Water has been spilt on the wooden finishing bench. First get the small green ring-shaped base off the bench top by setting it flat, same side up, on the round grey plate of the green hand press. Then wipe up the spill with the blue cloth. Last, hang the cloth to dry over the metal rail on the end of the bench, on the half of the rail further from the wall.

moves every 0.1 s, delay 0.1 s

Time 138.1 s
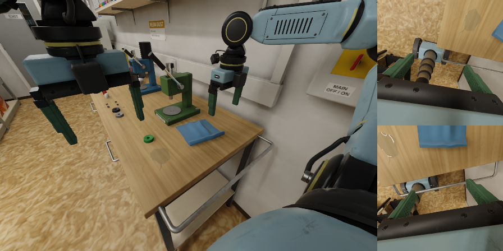C536 R534559351501600500580499561110e599502316 L466544302500600500580500560110e415500248

hold
R499504500502500502500 L499500499
R498509500506500505500 L498499498
R497515501510500507500 L496498497
R496520501513500509500 L494497495
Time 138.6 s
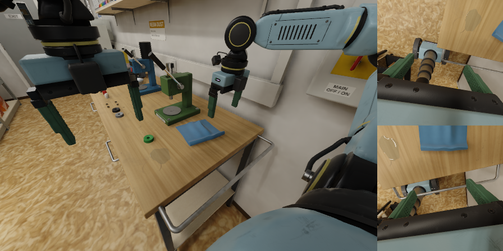C536 R533563351495599509580499561110e604508315 L465543301500600500580500560110e414500247

R493522502513500511500 L492496493
R490522502513500511500e518547500 L490495492
R486522503513500510500e512531498 L489495492
R481523504514500510500 L488494491
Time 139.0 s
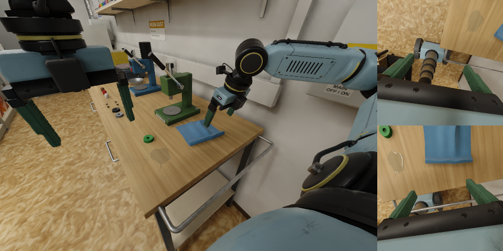C536 R528572352479594528580500561110e611525314 L460541298500600500580500560110e410500244

R476525505514500511500 L487494490
R470527506514500512500 L487494490
R465527508514500511500 L487494490
R461525510512500510500e478582519 L488494491
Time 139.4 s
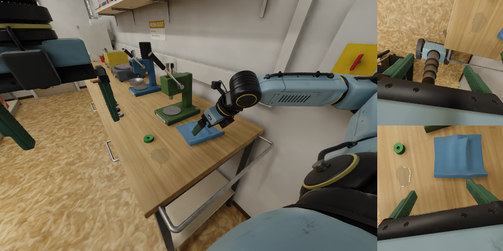C536 R516584355464581547579500561110e610541319 L455539294500600500580500560110e406499239

R458523512511500509500e467578515 L489495492
R454521512509500507500 L491496493
R453521512507501505500 L492496494
R452519514506501504500 L494497495
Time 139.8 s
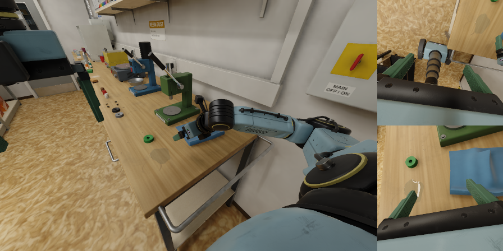C536 R496593359456570557579501561110e593573324 L451537291500600500580500560110e403499236

R451517514505500503500 L496498497
R450516513503500502500
R451516514502501502500
R452515515 L500501500
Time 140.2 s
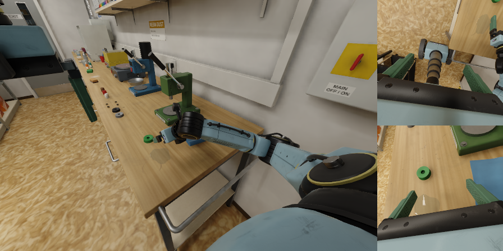C536 R474600365453565560579500561110e571587326 L450536290500600500580500560110e402499235

R455513514
R464510510
R476508507500500500500
R490505505
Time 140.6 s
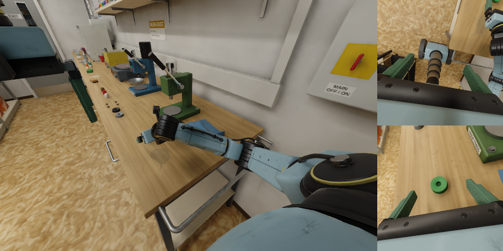C536 R458604369453564561579500561110e554591326 L450536290500600500580501560110e402499235

hold
hold
R500500500
R499501501500500500489
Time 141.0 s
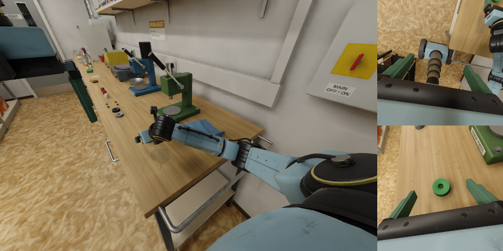C536 R457605369453564561579500561110e554591326 L450536290500600500580501560110e402499235

R497505504
R495510508500500500475
R494512511
R494512511500500500469
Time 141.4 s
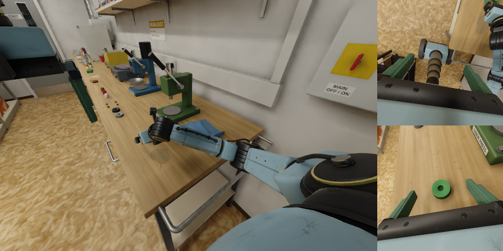C536 R455608372453564561579500561106e552591326 L450536290500600500580500560110e402499235

R495510508
R496507505500500500485
R497504503
R499503502
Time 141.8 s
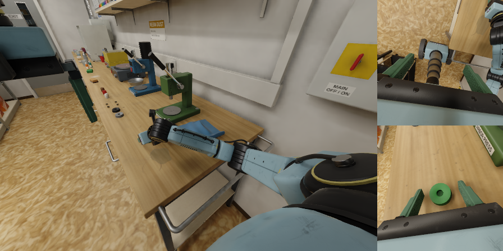C536 R453611375453564561579500561077e550592326 L450536290500600500580501560110e402499235

hold
hold
R500500500500500500466
hold
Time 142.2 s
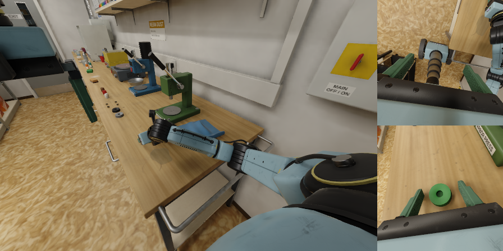C536 R453612375453564561579500561062e550592326 L450536290500600500580500560110e402499235

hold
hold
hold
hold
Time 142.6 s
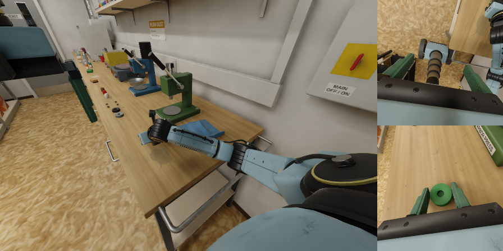C536 R453612375453564561579500561047e550592326 L450536290500600500580500560110e402499235

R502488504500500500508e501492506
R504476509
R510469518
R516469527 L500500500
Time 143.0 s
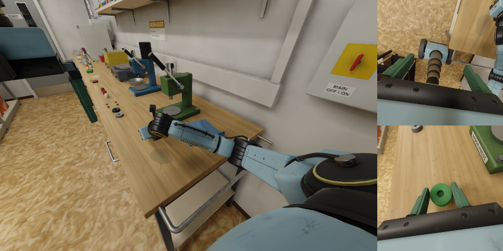C536 R455604379453564561579500561047e551588329 L450536290500600500580500560110e402499235

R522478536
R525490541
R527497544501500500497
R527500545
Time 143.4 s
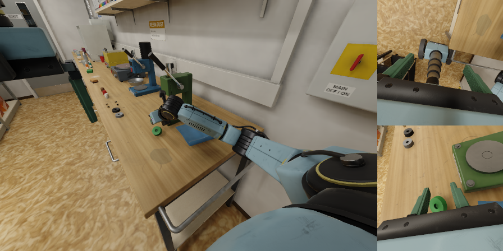C536 R466598397454564561579500561045e557581333 L450536290500600500580500560110e402499235

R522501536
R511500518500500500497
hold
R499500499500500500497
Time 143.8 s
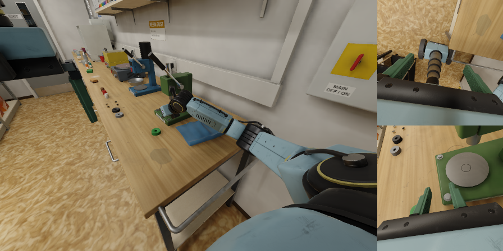C536 R472598406454564561579500561039e559579334 L450536290500600500580500560110e402499235

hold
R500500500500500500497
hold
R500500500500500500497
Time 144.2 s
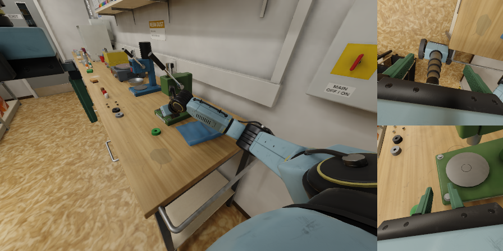C536 R471598406453564561579500561033e559579334 L450536290500600500580501560110e402499235

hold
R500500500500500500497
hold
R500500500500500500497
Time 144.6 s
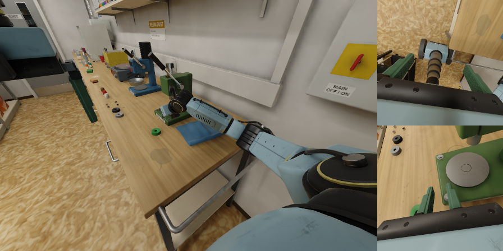C536 R471598406453564561579500561027e559579334 L450536290500600500580501560110e402499235

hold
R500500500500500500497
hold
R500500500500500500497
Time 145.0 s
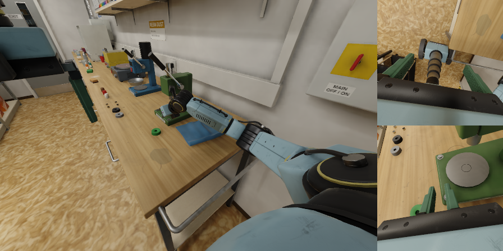C536 R471598406453564561579500561021e559579334 L450536290500600500580500560110e402499235

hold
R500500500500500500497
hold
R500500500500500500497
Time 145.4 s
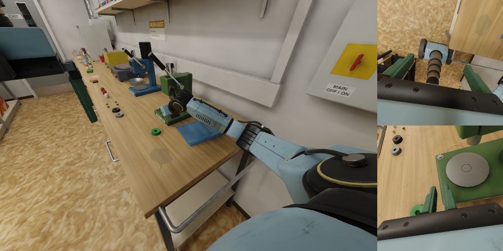C536 R471598406453564561579500561015e559579334 L450536290500600500580500560110e402499235

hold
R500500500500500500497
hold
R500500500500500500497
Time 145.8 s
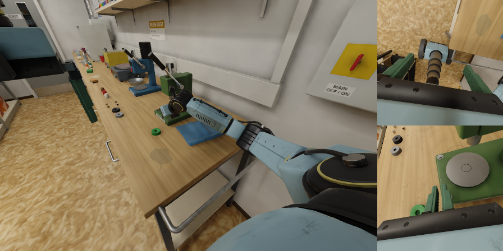C536 R471598406453564561579500561008e559579334 L450536290500600500580500560110e402499235

hold
R500500500500500500540
R498500494500500500540
R495500486500500500540
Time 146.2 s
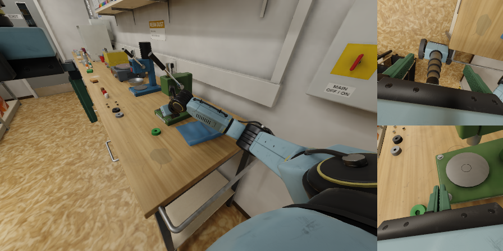C536 R471598405453564561579500561016e559579334 L450536290500600500580501560110e402499235

R491501476500500500540
R489501468500500500540
R487504464500500500534
R487508465500500500526
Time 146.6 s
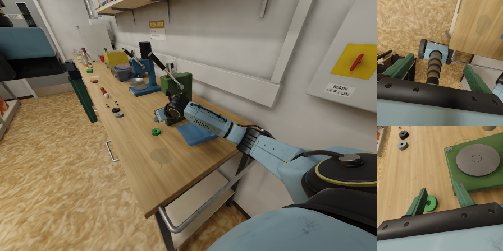C536 R467598392453564561579500561074e559583332 L450536290500600500580500560110e402499235

R490511473
R494513482
R497510491
hold
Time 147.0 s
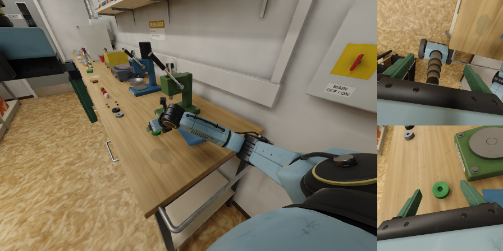C536 R464603384453564561579500561085e558587329 L450536290500600500580501560110e402499235

hold
hold
R497506504499500500497
R494512507499500500495
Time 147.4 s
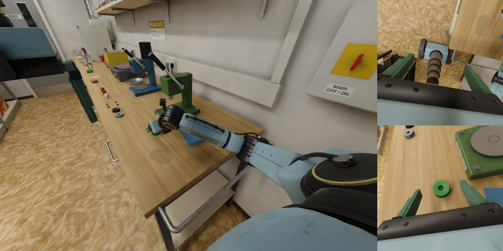C536 R463604384453564561579500561082e558587329 L450536290500600500580501560110e402499235

R492516509
R493516509
R494513507
R496509505500500500497
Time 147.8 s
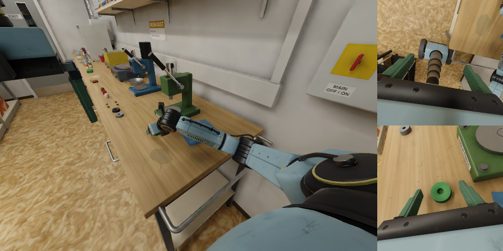C536 R460611388453565560579500561080e554589328 L450536290500600500580501560110e402499235

R497505504
R498503502
hold
hold
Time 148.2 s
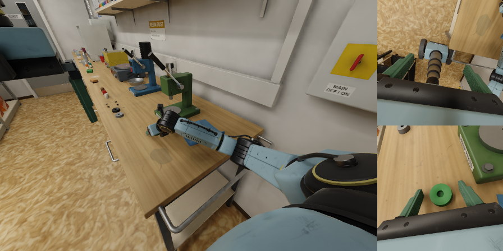C536 R459612389453565560579500561077e553589328 L450536290500600500580500560110e402499235

R500501500500500500465
hold
hold
hold
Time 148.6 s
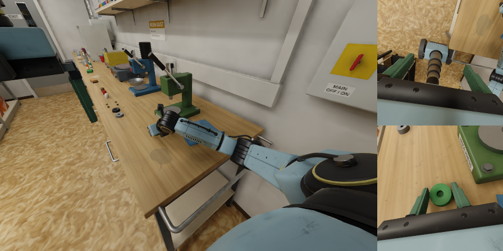C536 R459612389453565560579500561046e553589328 L450536290500600500580501560110e402499235

hold
R500500500
hold
hold
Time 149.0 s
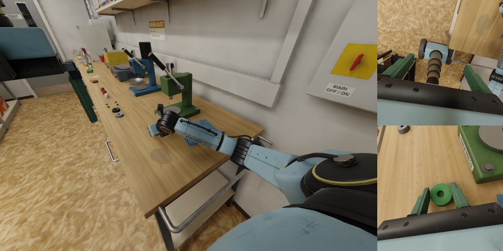C536 R459612389453565560579500561045e553589328 L450536290500600500580500560110e402499235

R501489502500500501496
R503477506500500501508
R508467512
R514465519
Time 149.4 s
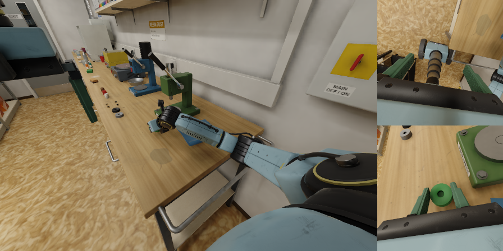C536 R461604392453564560579501561046e554586330 L450536290500600500580500560110e402499235

R521477530e511481511
R526493539e513484508
R527500543e510488506
R526501545e505489506
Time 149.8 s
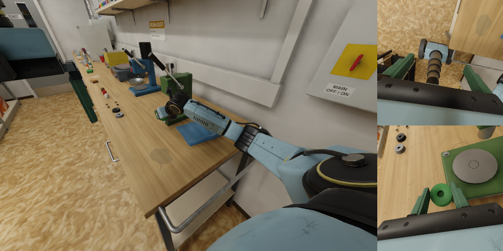C536 R471598407453565560579501561046e558579334 L450536290500600500580500560110e402499235

R523502545501501500500e498489506
R519503544
R513503534
R508502523
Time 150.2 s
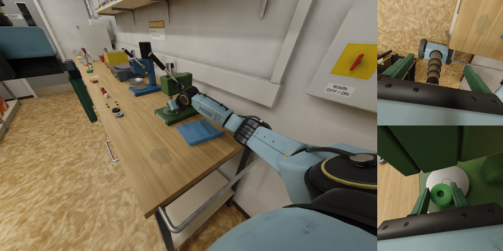C536 R480600425453564560579500561046e555574337 L450536290500600500580501560110e402499235

R504501512
hold
hold
hold
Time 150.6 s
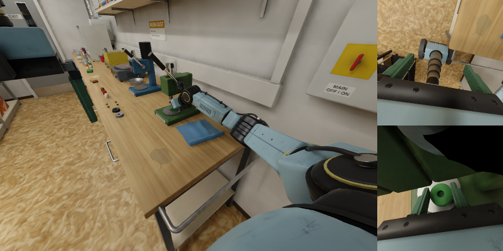C536 R481600428453564561579500561046e554573337 L450536290500600500580501560110e402499235

R499500500
R498500500
R496501500
R495502501
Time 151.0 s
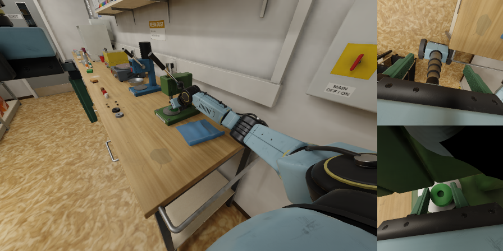C536 R480600428453564561579500561046e553573337 L450536290500600500580501560110e402499235

R495501501
R496501500
R496502500
R497503501
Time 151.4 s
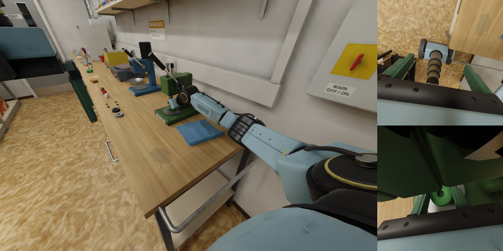C536 R478601428453564561579500561046e551573338 L450536290500600500580501560110e402499235

R498504501
R500505501
R500505500
R500505500
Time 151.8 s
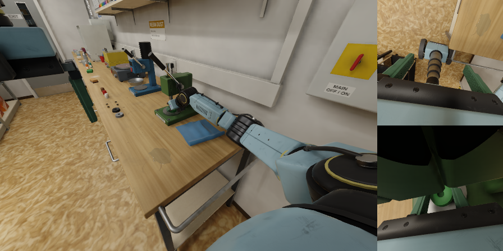C536 R477602429453564561579500561046e550573337 L450536290500600500580501560110e402499235

R500500500
hold
hold
hold
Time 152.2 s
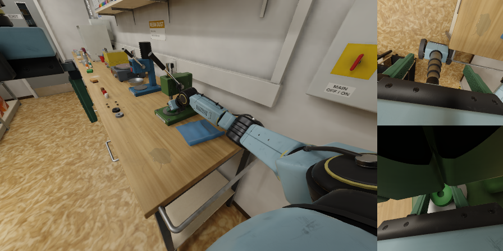C536 R477602429453564561579500561046e550573337 L450536290500600500580500560110e402499235

hold
hold
R500500500500500500523
hold
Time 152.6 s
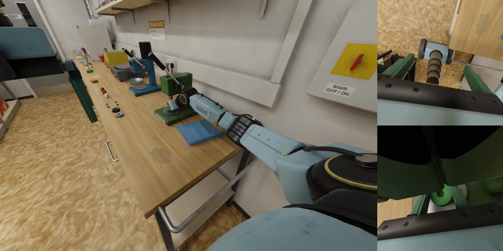C536 R477602429453564561579500561050e550573337 L450536290500600500580500560110e402499235

R501499498
R508496490
R515492481500499500500
R522488471500496498500
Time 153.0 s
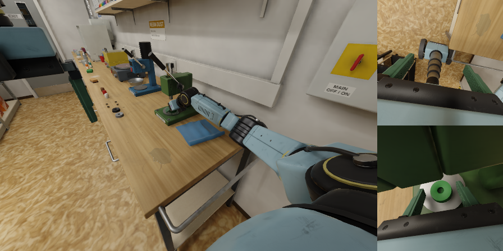C536 R481601424453564561579500561069e557575336 L450536290500600500580500560110e402499235

R525488467499492495500
R522492471498488491500
R516497478497485489500
R513499482497484489500
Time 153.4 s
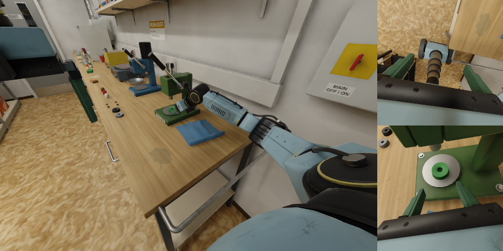C536 R490597412452571552568493573069e571572335 L450536290500600500580500560110e402499235

R513499483497484489497
R514498483497484489500
R515499482497485489500
R516501482497485489500
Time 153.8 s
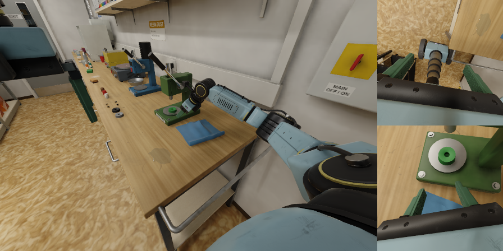C536 R496597405454581537548487587066e575568335 L450536290500600500580500560110e402499235

R516501481497484489497
R516502481498484489500
R517503481498485488500
R517503480497485488500
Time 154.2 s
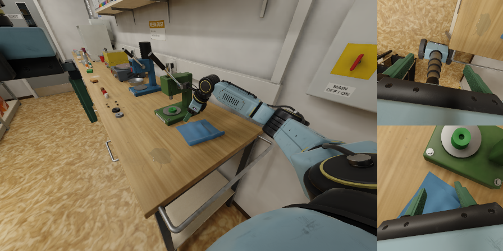C536 R503597397462589524524484596063e579565335 L450536290500600500580500560110e402499235

R518503480497485489496
R518504480497485489500
R519504480497485489497
R519504481497485489500
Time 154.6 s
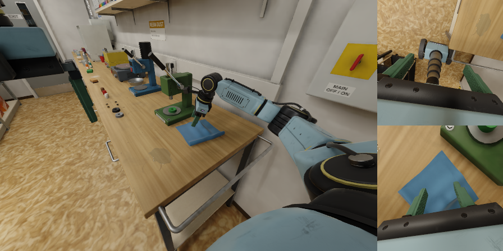C536 R511599388473595513499486599056e583562334 L450536290500600500580500560110e402499235

R519504480497485489500
R519504480498485488500
R519503481498485489495
R519503482497485489500
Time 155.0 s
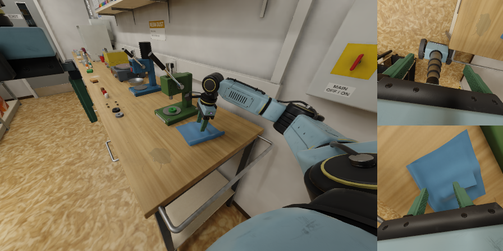C536 R520600379487599505474492596051e586560333 L450536290500600500580500560110e402499235

R517504483497486490500
R513502487498490492500
R509502491499493495500
R504501496499497497500
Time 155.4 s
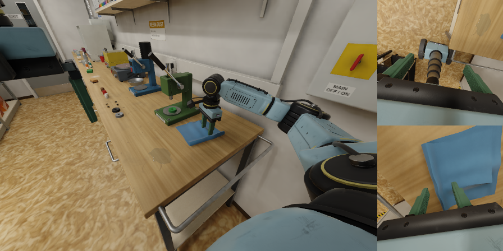C536 R526601374499600501458499591051e588559333 L450536290500600500580500560110e402499235

R502500499499499499500
hold
R500500500
R499502500
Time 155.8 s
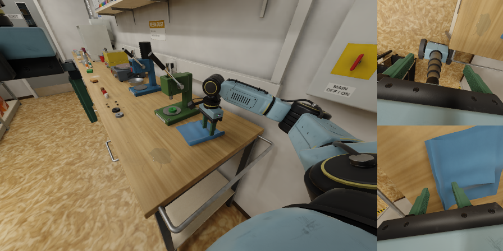C536 R526601373500600500458500591051e588559333 L450536290500600500580500560110e402499235

R499507500
R499514500
R499521499500501500500
R498524499
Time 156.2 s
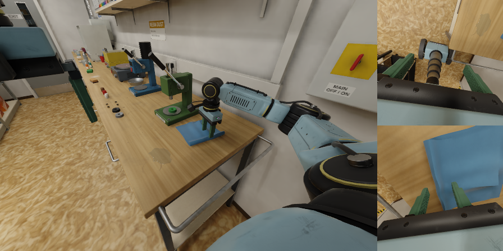C536 R526607373500600500458500591051e588560332 L450536290500600500580500560110e402499235

R499520500
R500513500
R500506500
hold
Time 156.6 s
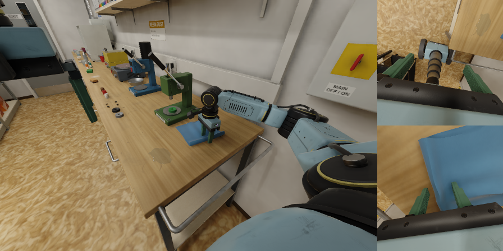C536 R525613373500600500458500591051e588562332 L450536290500600500580500560110e402499235

hold
hold
R500501500
R500502500501500499500
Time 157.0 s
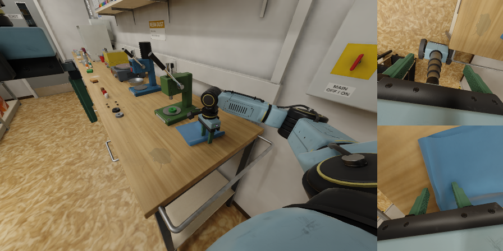C536 R525613373500600500458500591051e588562332 L450536290500600500580500560110e402499235

R500503500
R500503500
hold
hold
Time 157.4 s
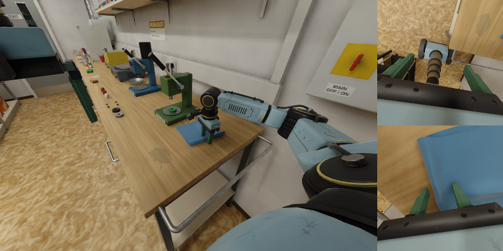C536 R525614373500600501458499591050e588562332 L450536290500600500580500560110e402499235

R500503501499499500475
R499503503
R498503504499500500460
R498503503
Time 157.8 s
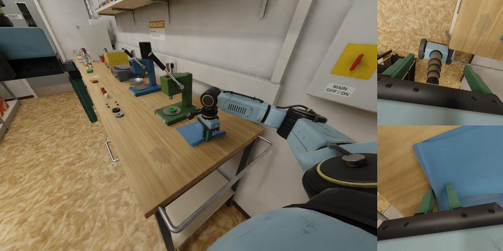C536 R525613374500600501458499591013e587563332 L450536290500600500580500560110e402499235

R499504502
R500506500
hold
hold
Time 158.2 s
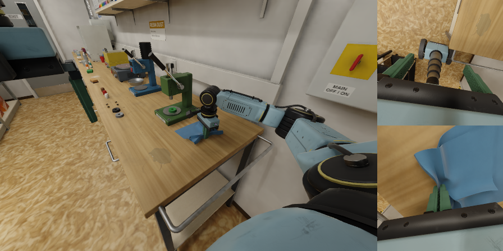C536 R524612375500600502458498591002e587563333 L450536290500600500580500560110e402499235

R501506499
hold
hold
hold
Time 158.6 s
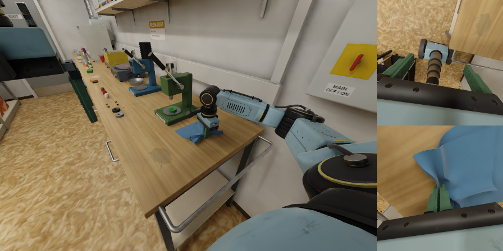C536 R524612375500600501458499591002e586563333 L450536290500600500580500560110e402499235

hold
R496505497499504499500
R488502495498511499500
R480501494497517499500
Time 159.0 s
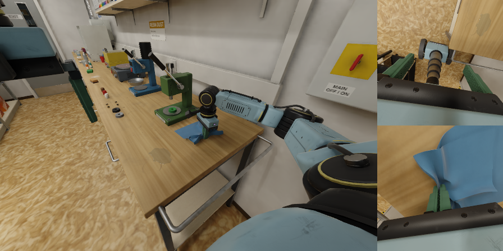C536 R522612374501600500465500594002e584564333 L450536290500600500580501560110e402499235

R477501493498519499500
R477502493500518500500
R478502493500518500500
R478501492499519500500
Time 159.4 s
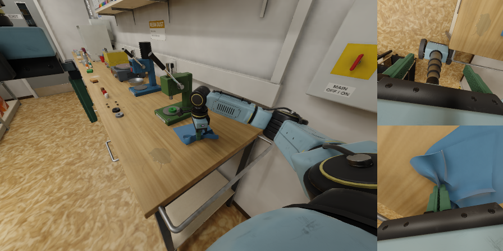C536 R513612371501600500492501600002e576567335 L450536290500600500580501560110e402499235

R477502492499519500500
R476502491500519500500
R475502490500519500500
R474502490500518500500
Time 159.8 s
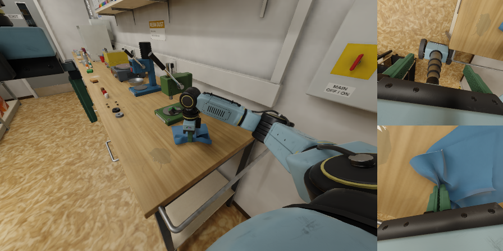C536 R503612368501600499520500598002e569570336 L450536290500600500580501560110e402499235

R473501489499519500500
R472501487499519500500
R469502486500519500500
R465502484500519500500
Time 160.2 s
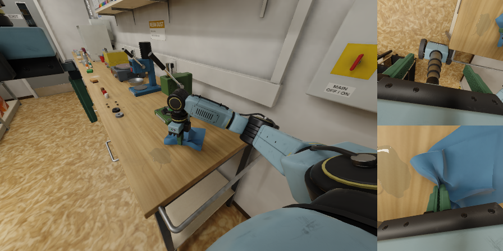C536 R491612363501600499546500589002e558574337 L450536290499600500580501560110e402499235

R461501481500519500500
R458502480500518500500
R456502479500517500500
R457502481499516500500
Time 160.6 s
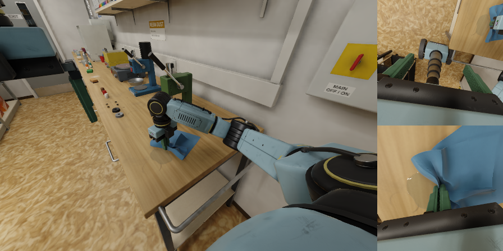C536 R474612354501600499568500574002e542577335 L450536290499600500580501560110e402499235

R460502484499514500500
R465502487500511500500
R470502488500508501500
R475502486
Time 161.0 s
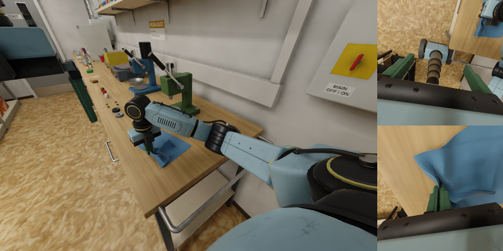C536 R459612349502600499579499561002e528577332 L450536290499600500580501560110e402499235

R479501481500498501500
R487501478500492500500
R498501477500486500500
R508501478499483501500
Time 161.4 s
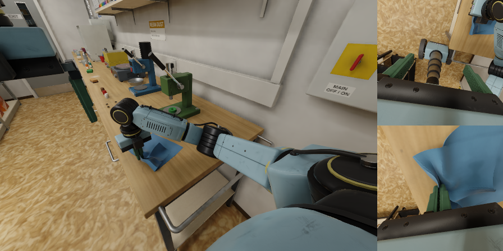C536 R454612340501600500572499569002e524578330 L450536290500600500580500560110e402499235

R515501482499482500500
R519501486499481500500
R521501488500481500500
R522501490500481500500
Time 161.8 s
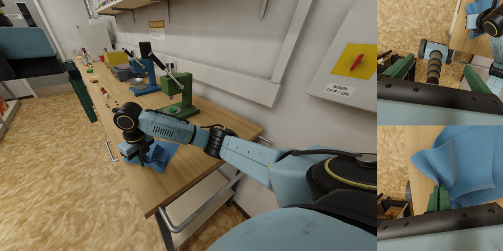C536 R461612334500600500550500586002e532580331 L450536290500600500580500560110e402499235

R522501492500482499500
R522501493499482499500
R522501493499481499500
R522501493500481500500
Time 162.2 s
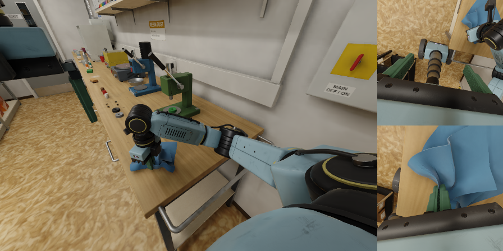C536 R470612330501600499525501597002e541580333 L450536290500600500580500560110e402499235

R522501494500482500500
R522501494499482500500
R523501494499482500500
R523501493500481499500
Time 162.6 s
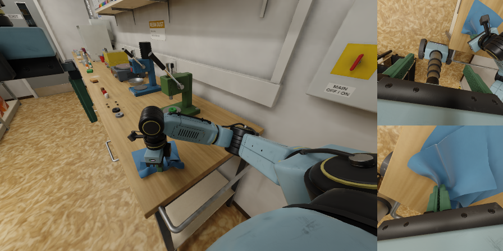C536 R479612328500600499498501600002e550580334 L450536290500600500580500560110e402499235

R524500493500481499500
R524501493500482500500
R525501493500482500500
R525501492500482500500
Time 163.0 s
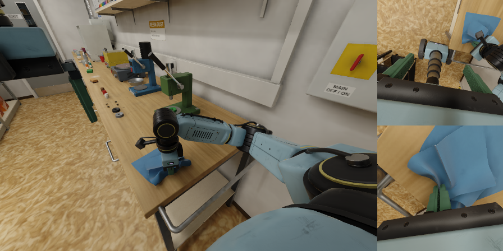C536 R490612325501600500470501595002e560578334 L450536290500600500580500560110e402499235

R525501492499483500500
R519501494499488500500
R509501497500494499500
hold
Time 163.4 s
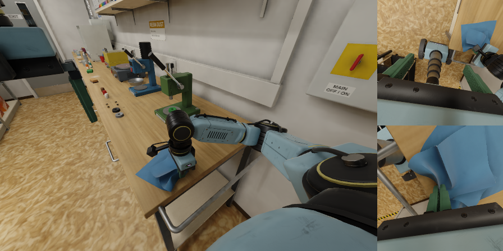C536 R497612322501600499453501588002e568576334 L450536290500600500580500560110e402499235

hold
hold
hold
R502490499500499500500e501489505
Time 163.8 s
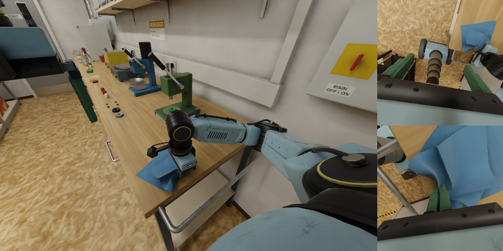C536 R497612322501600499453501588002e568576334 L450536290500600500580500560110e402499235

R504477498500498500500e501480509
R506464497500496501500e504466513
R507457495499494500500e502459514
R509453494499494500500e504454512
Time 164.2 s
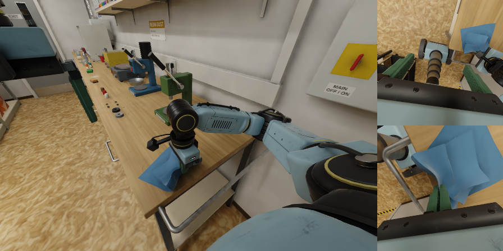C536 R500598321501600499448501585002e569563339 L450536290500600500580501560110e402499235

R510452493498495499500e504453509
R514453491496495497500e507454506
R517456488493495495500e507457502 Le500502500
R520464486490496493500e508465499 Le499501500
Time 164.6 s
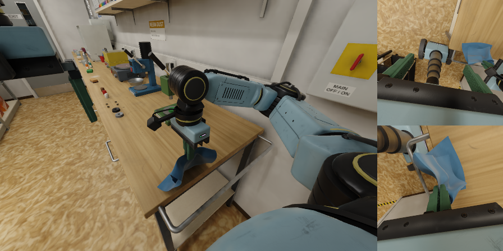C536 R505577317504600494442507581002e572543341 L450536290500600500580500560110e402499235

R520472485488497491500e505475498
R516483488489498492500e505488499
R511491492492499494500e502493499
R506497496496500497500e501496499
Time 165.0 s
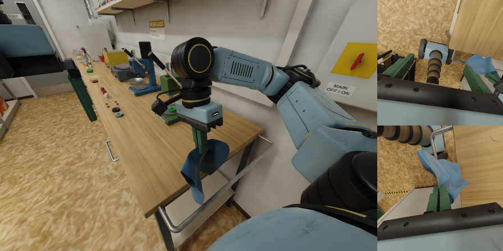C536 R512569312515597480441525577002e574536341 L450536290500600500580500560110e402499235

hold
R500500500
hold
hold
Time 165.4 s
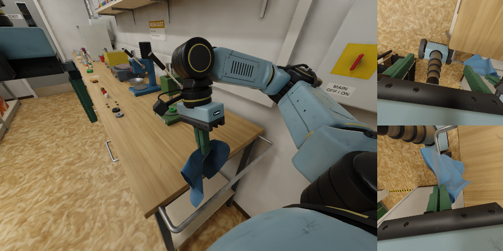C536 R513569311516596479441527577002e574535341 L450536290500600500580501560110e402499235

hold
hold
hold
hold
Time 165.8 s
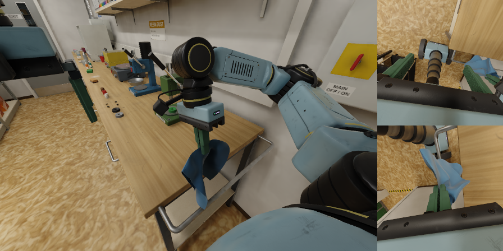C536 R513569311516596479441526577002e574535341 L450536290500600500580500560110e402499235

hold
hold
hold
hold
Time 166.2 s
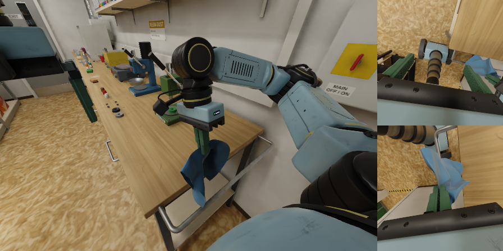C536 R513569311516596479441526577002e574535341 L450536290500600500580500560110e402499235

hold
hold
hold
hold
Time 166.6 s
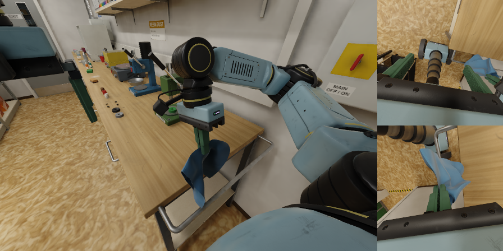C536 R513569311516596479441526577002e574535341 L450536290500600500580500560110e402499235

hold
hold
hold
hold
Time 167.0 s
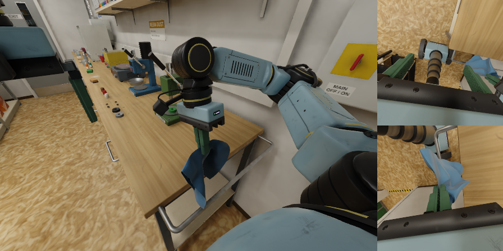C536 R513569311516596479441526577002e574535341 L450536290500600500580500560110e402499235

hold
hold
hold
hold
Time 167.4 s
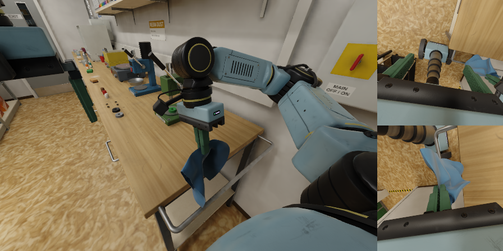C536 R513569311516596479441526577002e574535341 L450536290500600500580500560110e402499235

hold
hold
hold
hold
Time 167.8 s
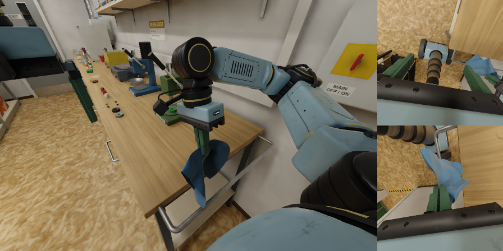C536 R513569311516596479441526577002e574535341 L450536290500600500580500560110e402499235

hold
hold
hold
hold
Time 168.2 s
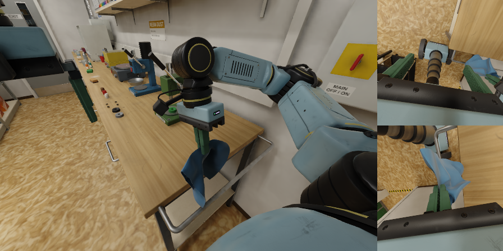C536 R513569311516596479441526577002e574535341 L450536290500600500580500560110e402499235

hold
R499500501499504499500
R499500501499508499500
R499501501500512500500
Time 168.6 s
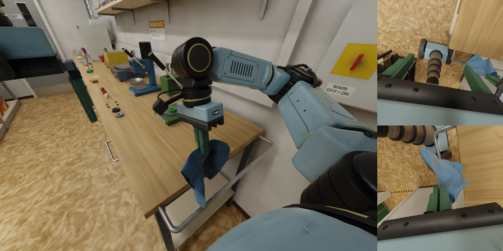C536 R513569312515596477446527580002e575536341 L450536290500600500580500560110e402499235

R499501501500516500500
R498500502500518500500
R498500503500518500500
R498500503500518500500
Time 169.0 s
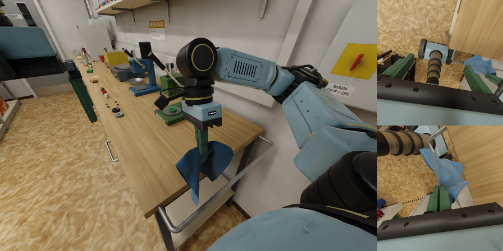C536 R512569312509596475468527591002e578536339 L450536290500600500580500560110e402499235

R498502502500517500500
R499508501500513500500
R500515500500509500500
R500522499
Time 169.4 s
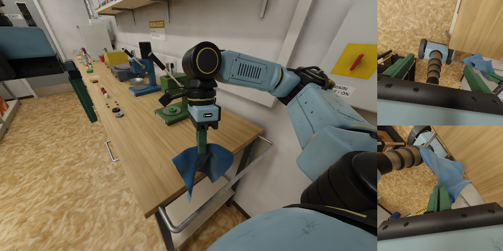C536 R512573313504596473487527595002e582537338 L450536290500600500580500560110e402499235

R501527499500499500500
R502531498501492500500
R502534497502487501500
R502536496502485501500
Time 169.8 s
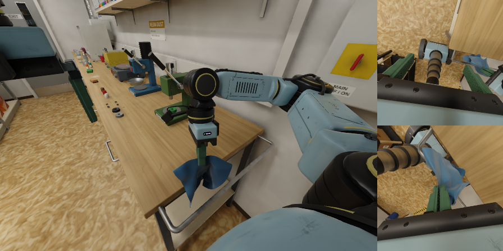C536 R512586312506597475477526594002e582542338 L450536290500600500580500560110e402499235

R504537495501484500500
R507534491499484499500e497509501
R510528486496485498500e497509500
R516517479492487496500e500509499
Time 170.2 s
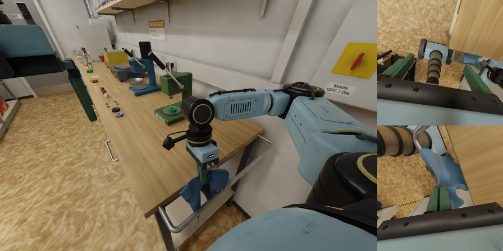C536 R515601308513596475456528585002e581547338 L450536290500600500580500560110e402499235

R521509473489490494500e502507498
R521509473489494494500e503508497
R519512476491496495500e503507497
R516518480495497497500
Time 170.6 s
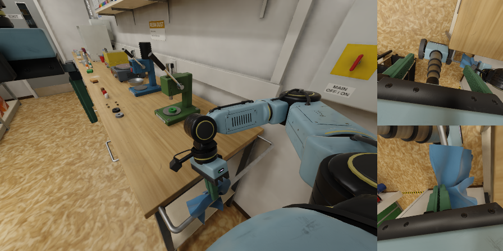C536 R524606297524590463450544575002e583551337 L450536290500600500580500560110e402499235

R513521484
R509519488
R506515491
R503509495
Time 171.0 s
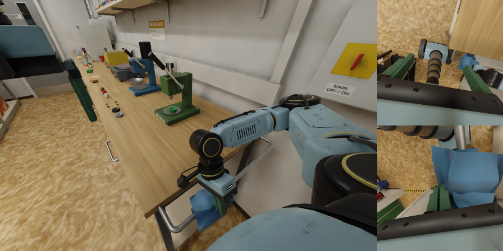C536 R528614291525589462450545573002e584554336 L450536290500600500580500560110e402499235

hold
hold
hold
hold
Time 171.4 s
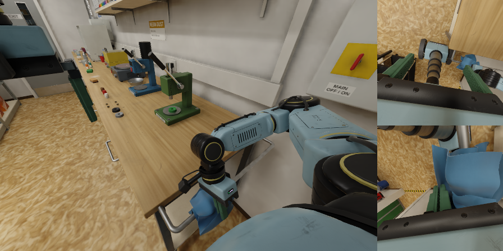C536 R529615291525589462450545574002e585554335 L450536290500600500580500560110e402499235

hold
hold
hold
hold
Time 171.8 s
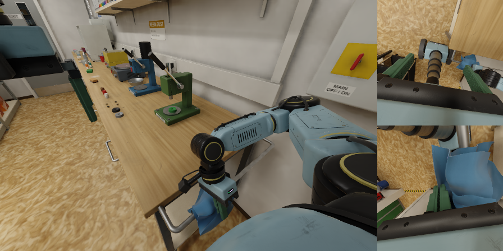C536 R528615291525589462450545574002e585554335 L450536290500600500580500560110e402499235

hold
hold
hold
hold
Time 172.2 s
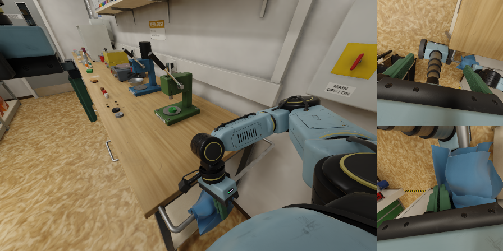C536 R528615291525589462450545574002e585554335 L450536290500600500580500560110e402499235

hold
hold
hold
hold
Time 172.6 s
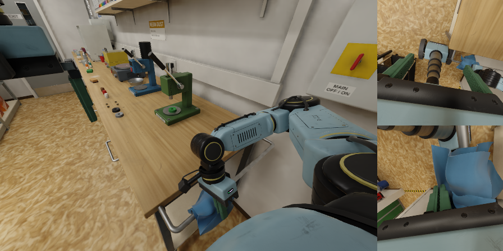C536 R528615291525589462450545574002e585554335 L450536290500600500580500560110e402499235

hold
hold
hold
R496494506
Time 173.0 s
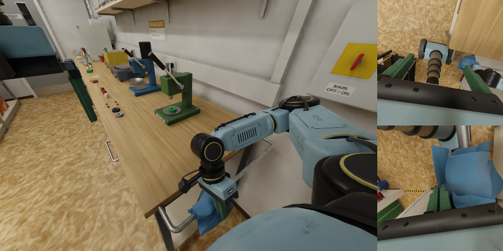C536 R528615291525589462450545574002e585554335 L450536290500600500580500560110e402499235

R492488511
R489485515
R489485514
R493492510
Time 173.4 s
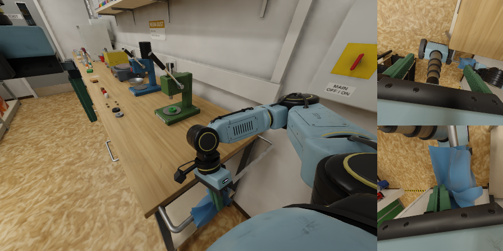C536 R524609296525589462450545574002e582552337 L450536290500600500580501560110e402499235

R498501503
R502509497
R505513493
R507514492
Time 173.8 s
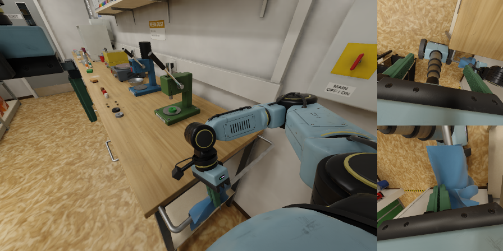C536 R525611296525589462450545574002e582553337 L450536290500600500580500560110e402499235

R506511493
R503506495
R501502498
hold
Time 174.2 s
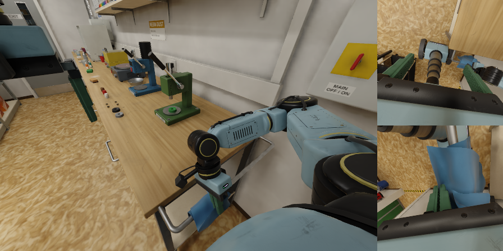C536 R526615294525589462450545574002e583555336 L450536290500600500580500560110e402499235

hold
hold
hold
hold
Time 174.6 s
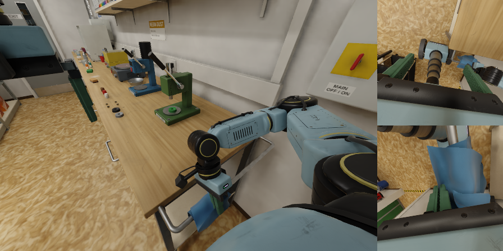C536 R526615294525589462450545574002e583555336 L450536290500600500580500560110e402499235

hold
hold
hold
hold
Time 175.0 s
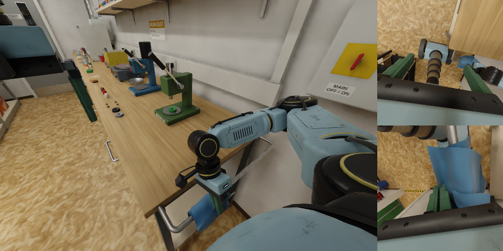C536 R526615294525589462450545574002e583555336 L450536290500600500580500560110e402499235

hold
hold
hold
hold
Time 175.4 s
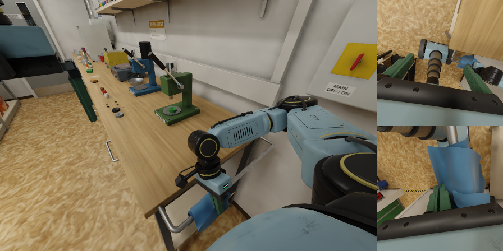C536 R526615294525589462450545574002e583555336 L450536290500600500580500560110e402499235

hold
hold
hold
hold
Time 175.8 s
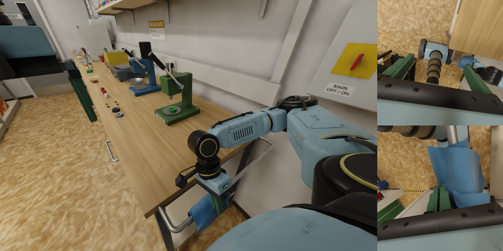C536 R526615294525589462450545574002e583555336 L450536290500600500580500560110e402499235

hold
hold
hold
hold
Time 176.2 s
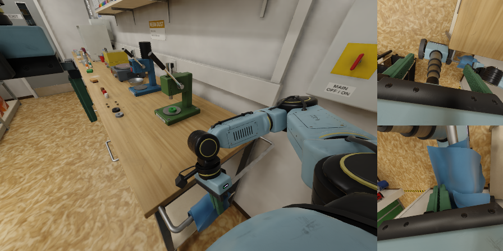C536 R526615294525589462450545574002e583555336 L450536290500600500580500560110e402499235

hold
hold
hold
hold
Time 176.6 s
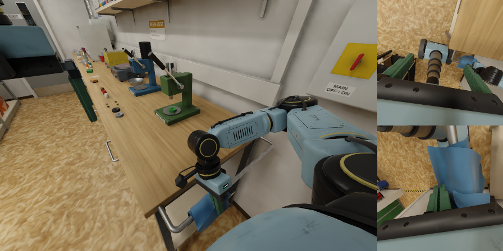C536 R526615294525589462450545574002e583555336 L450536290500600500580500560110e402499235

hold
R502500498
R504501495
R505501494
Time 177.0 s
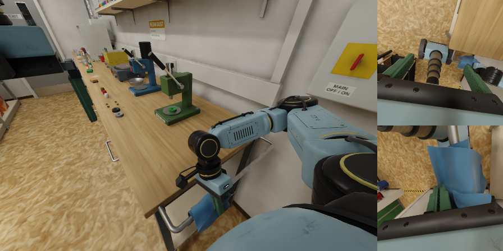C536 R527615293525589463450545574002e584555336 L450536290500600500580500560110e402499235

R505500494
hold
hold
hold
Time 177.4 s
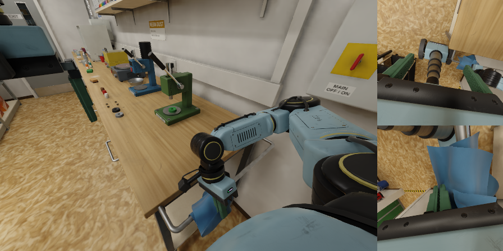C536 R528615291525589462450545574002e585555335 L450536290500600500580500560110e402499235

hold
hold
hold
hold
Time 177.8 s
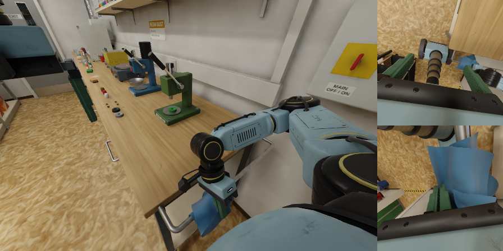C536 R528615291525589462450545574002e585555335 L450536290500600500580500560110e402499235

hold
hold
hold
hold
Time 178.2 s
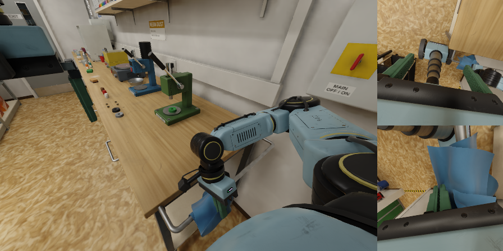C536 R528615291525589462450545574002e585555335 L450536290500600500580500560110e402499235

hold
hold
hold
hold
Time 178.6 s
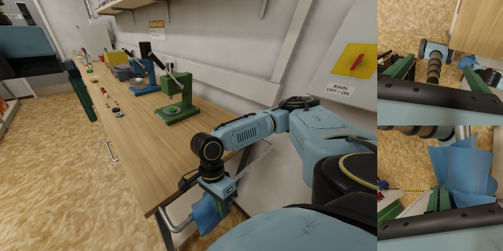C536 R528615291525589462450545574002e585555335 L450536290500600500580500560110e402499235

hold
R500500500500500499531
hold
hold
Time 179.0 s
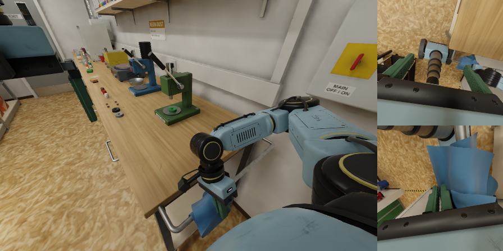C536 R528615291526589462450546574020e584555336 L450536290500600500580500560110e402499235

hold
hold
hold
R500499501
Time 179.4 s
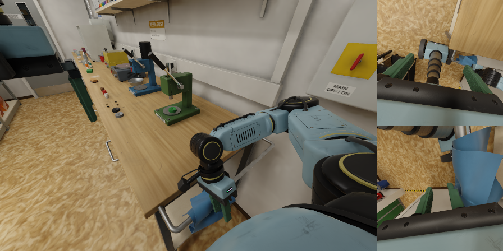C536 R528615291526589462450546574033e584555336 L450536290500600500580500560110e402499235

R497491505
R493480510500500501508
R487471517502499502500
R483465523504499503521
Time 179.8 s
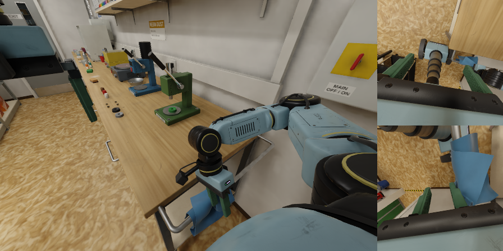C536 R525607296525590464449544574041e583552337 L450536290500600500580501560110e402499235

R479465528507498505500
R476467530510497507525e489481507
R476470530512497508500
R478472527511498508512
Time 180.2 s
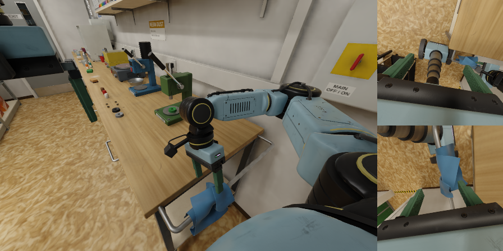C536 R515592308517596477443528577080e579544339 L450536290500600500580501560110e402499235

R484479521508498506500
R490487513505499504500
R495494507
R499498502501500500500
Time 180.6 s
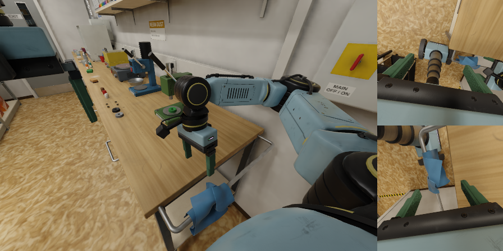C536 R510586315511598485440518578088e577541340 L450536290500600500580501560110e402499235

hold
R500501500
hold
hold
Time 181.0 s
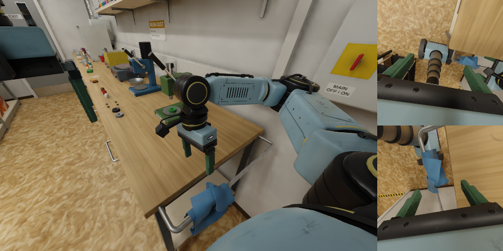C536 R510586315511598486440518578088e576541340 L450536290500600500580500560110e402499235

hold
hold
hold
hold
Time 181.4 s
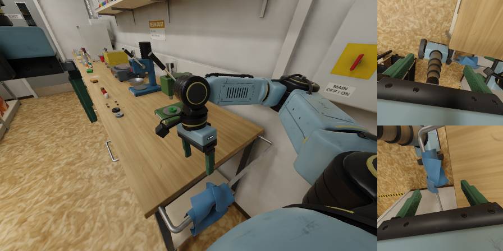C536 R510586315511598486440518578088e576541340 L450536290500600500580500560110e402499235

hold
hold
hold
hold
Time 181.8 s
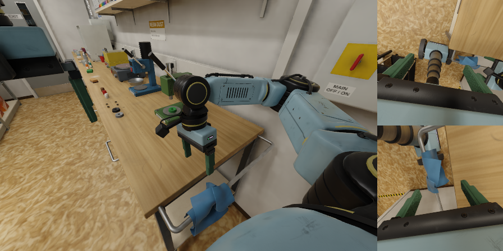C536 R510586315511598486440518578088e576541340 L450536290500600500580500560110e402499235

hold
hold
hold
hold
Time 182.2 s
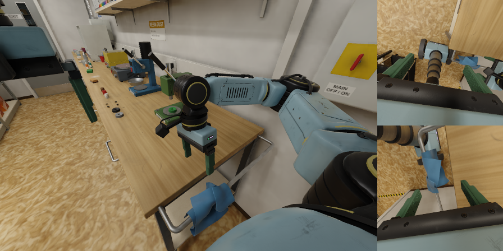C536 R510586315511598486440518578088e576541340 L450536290500600500580500560110e402499235

done
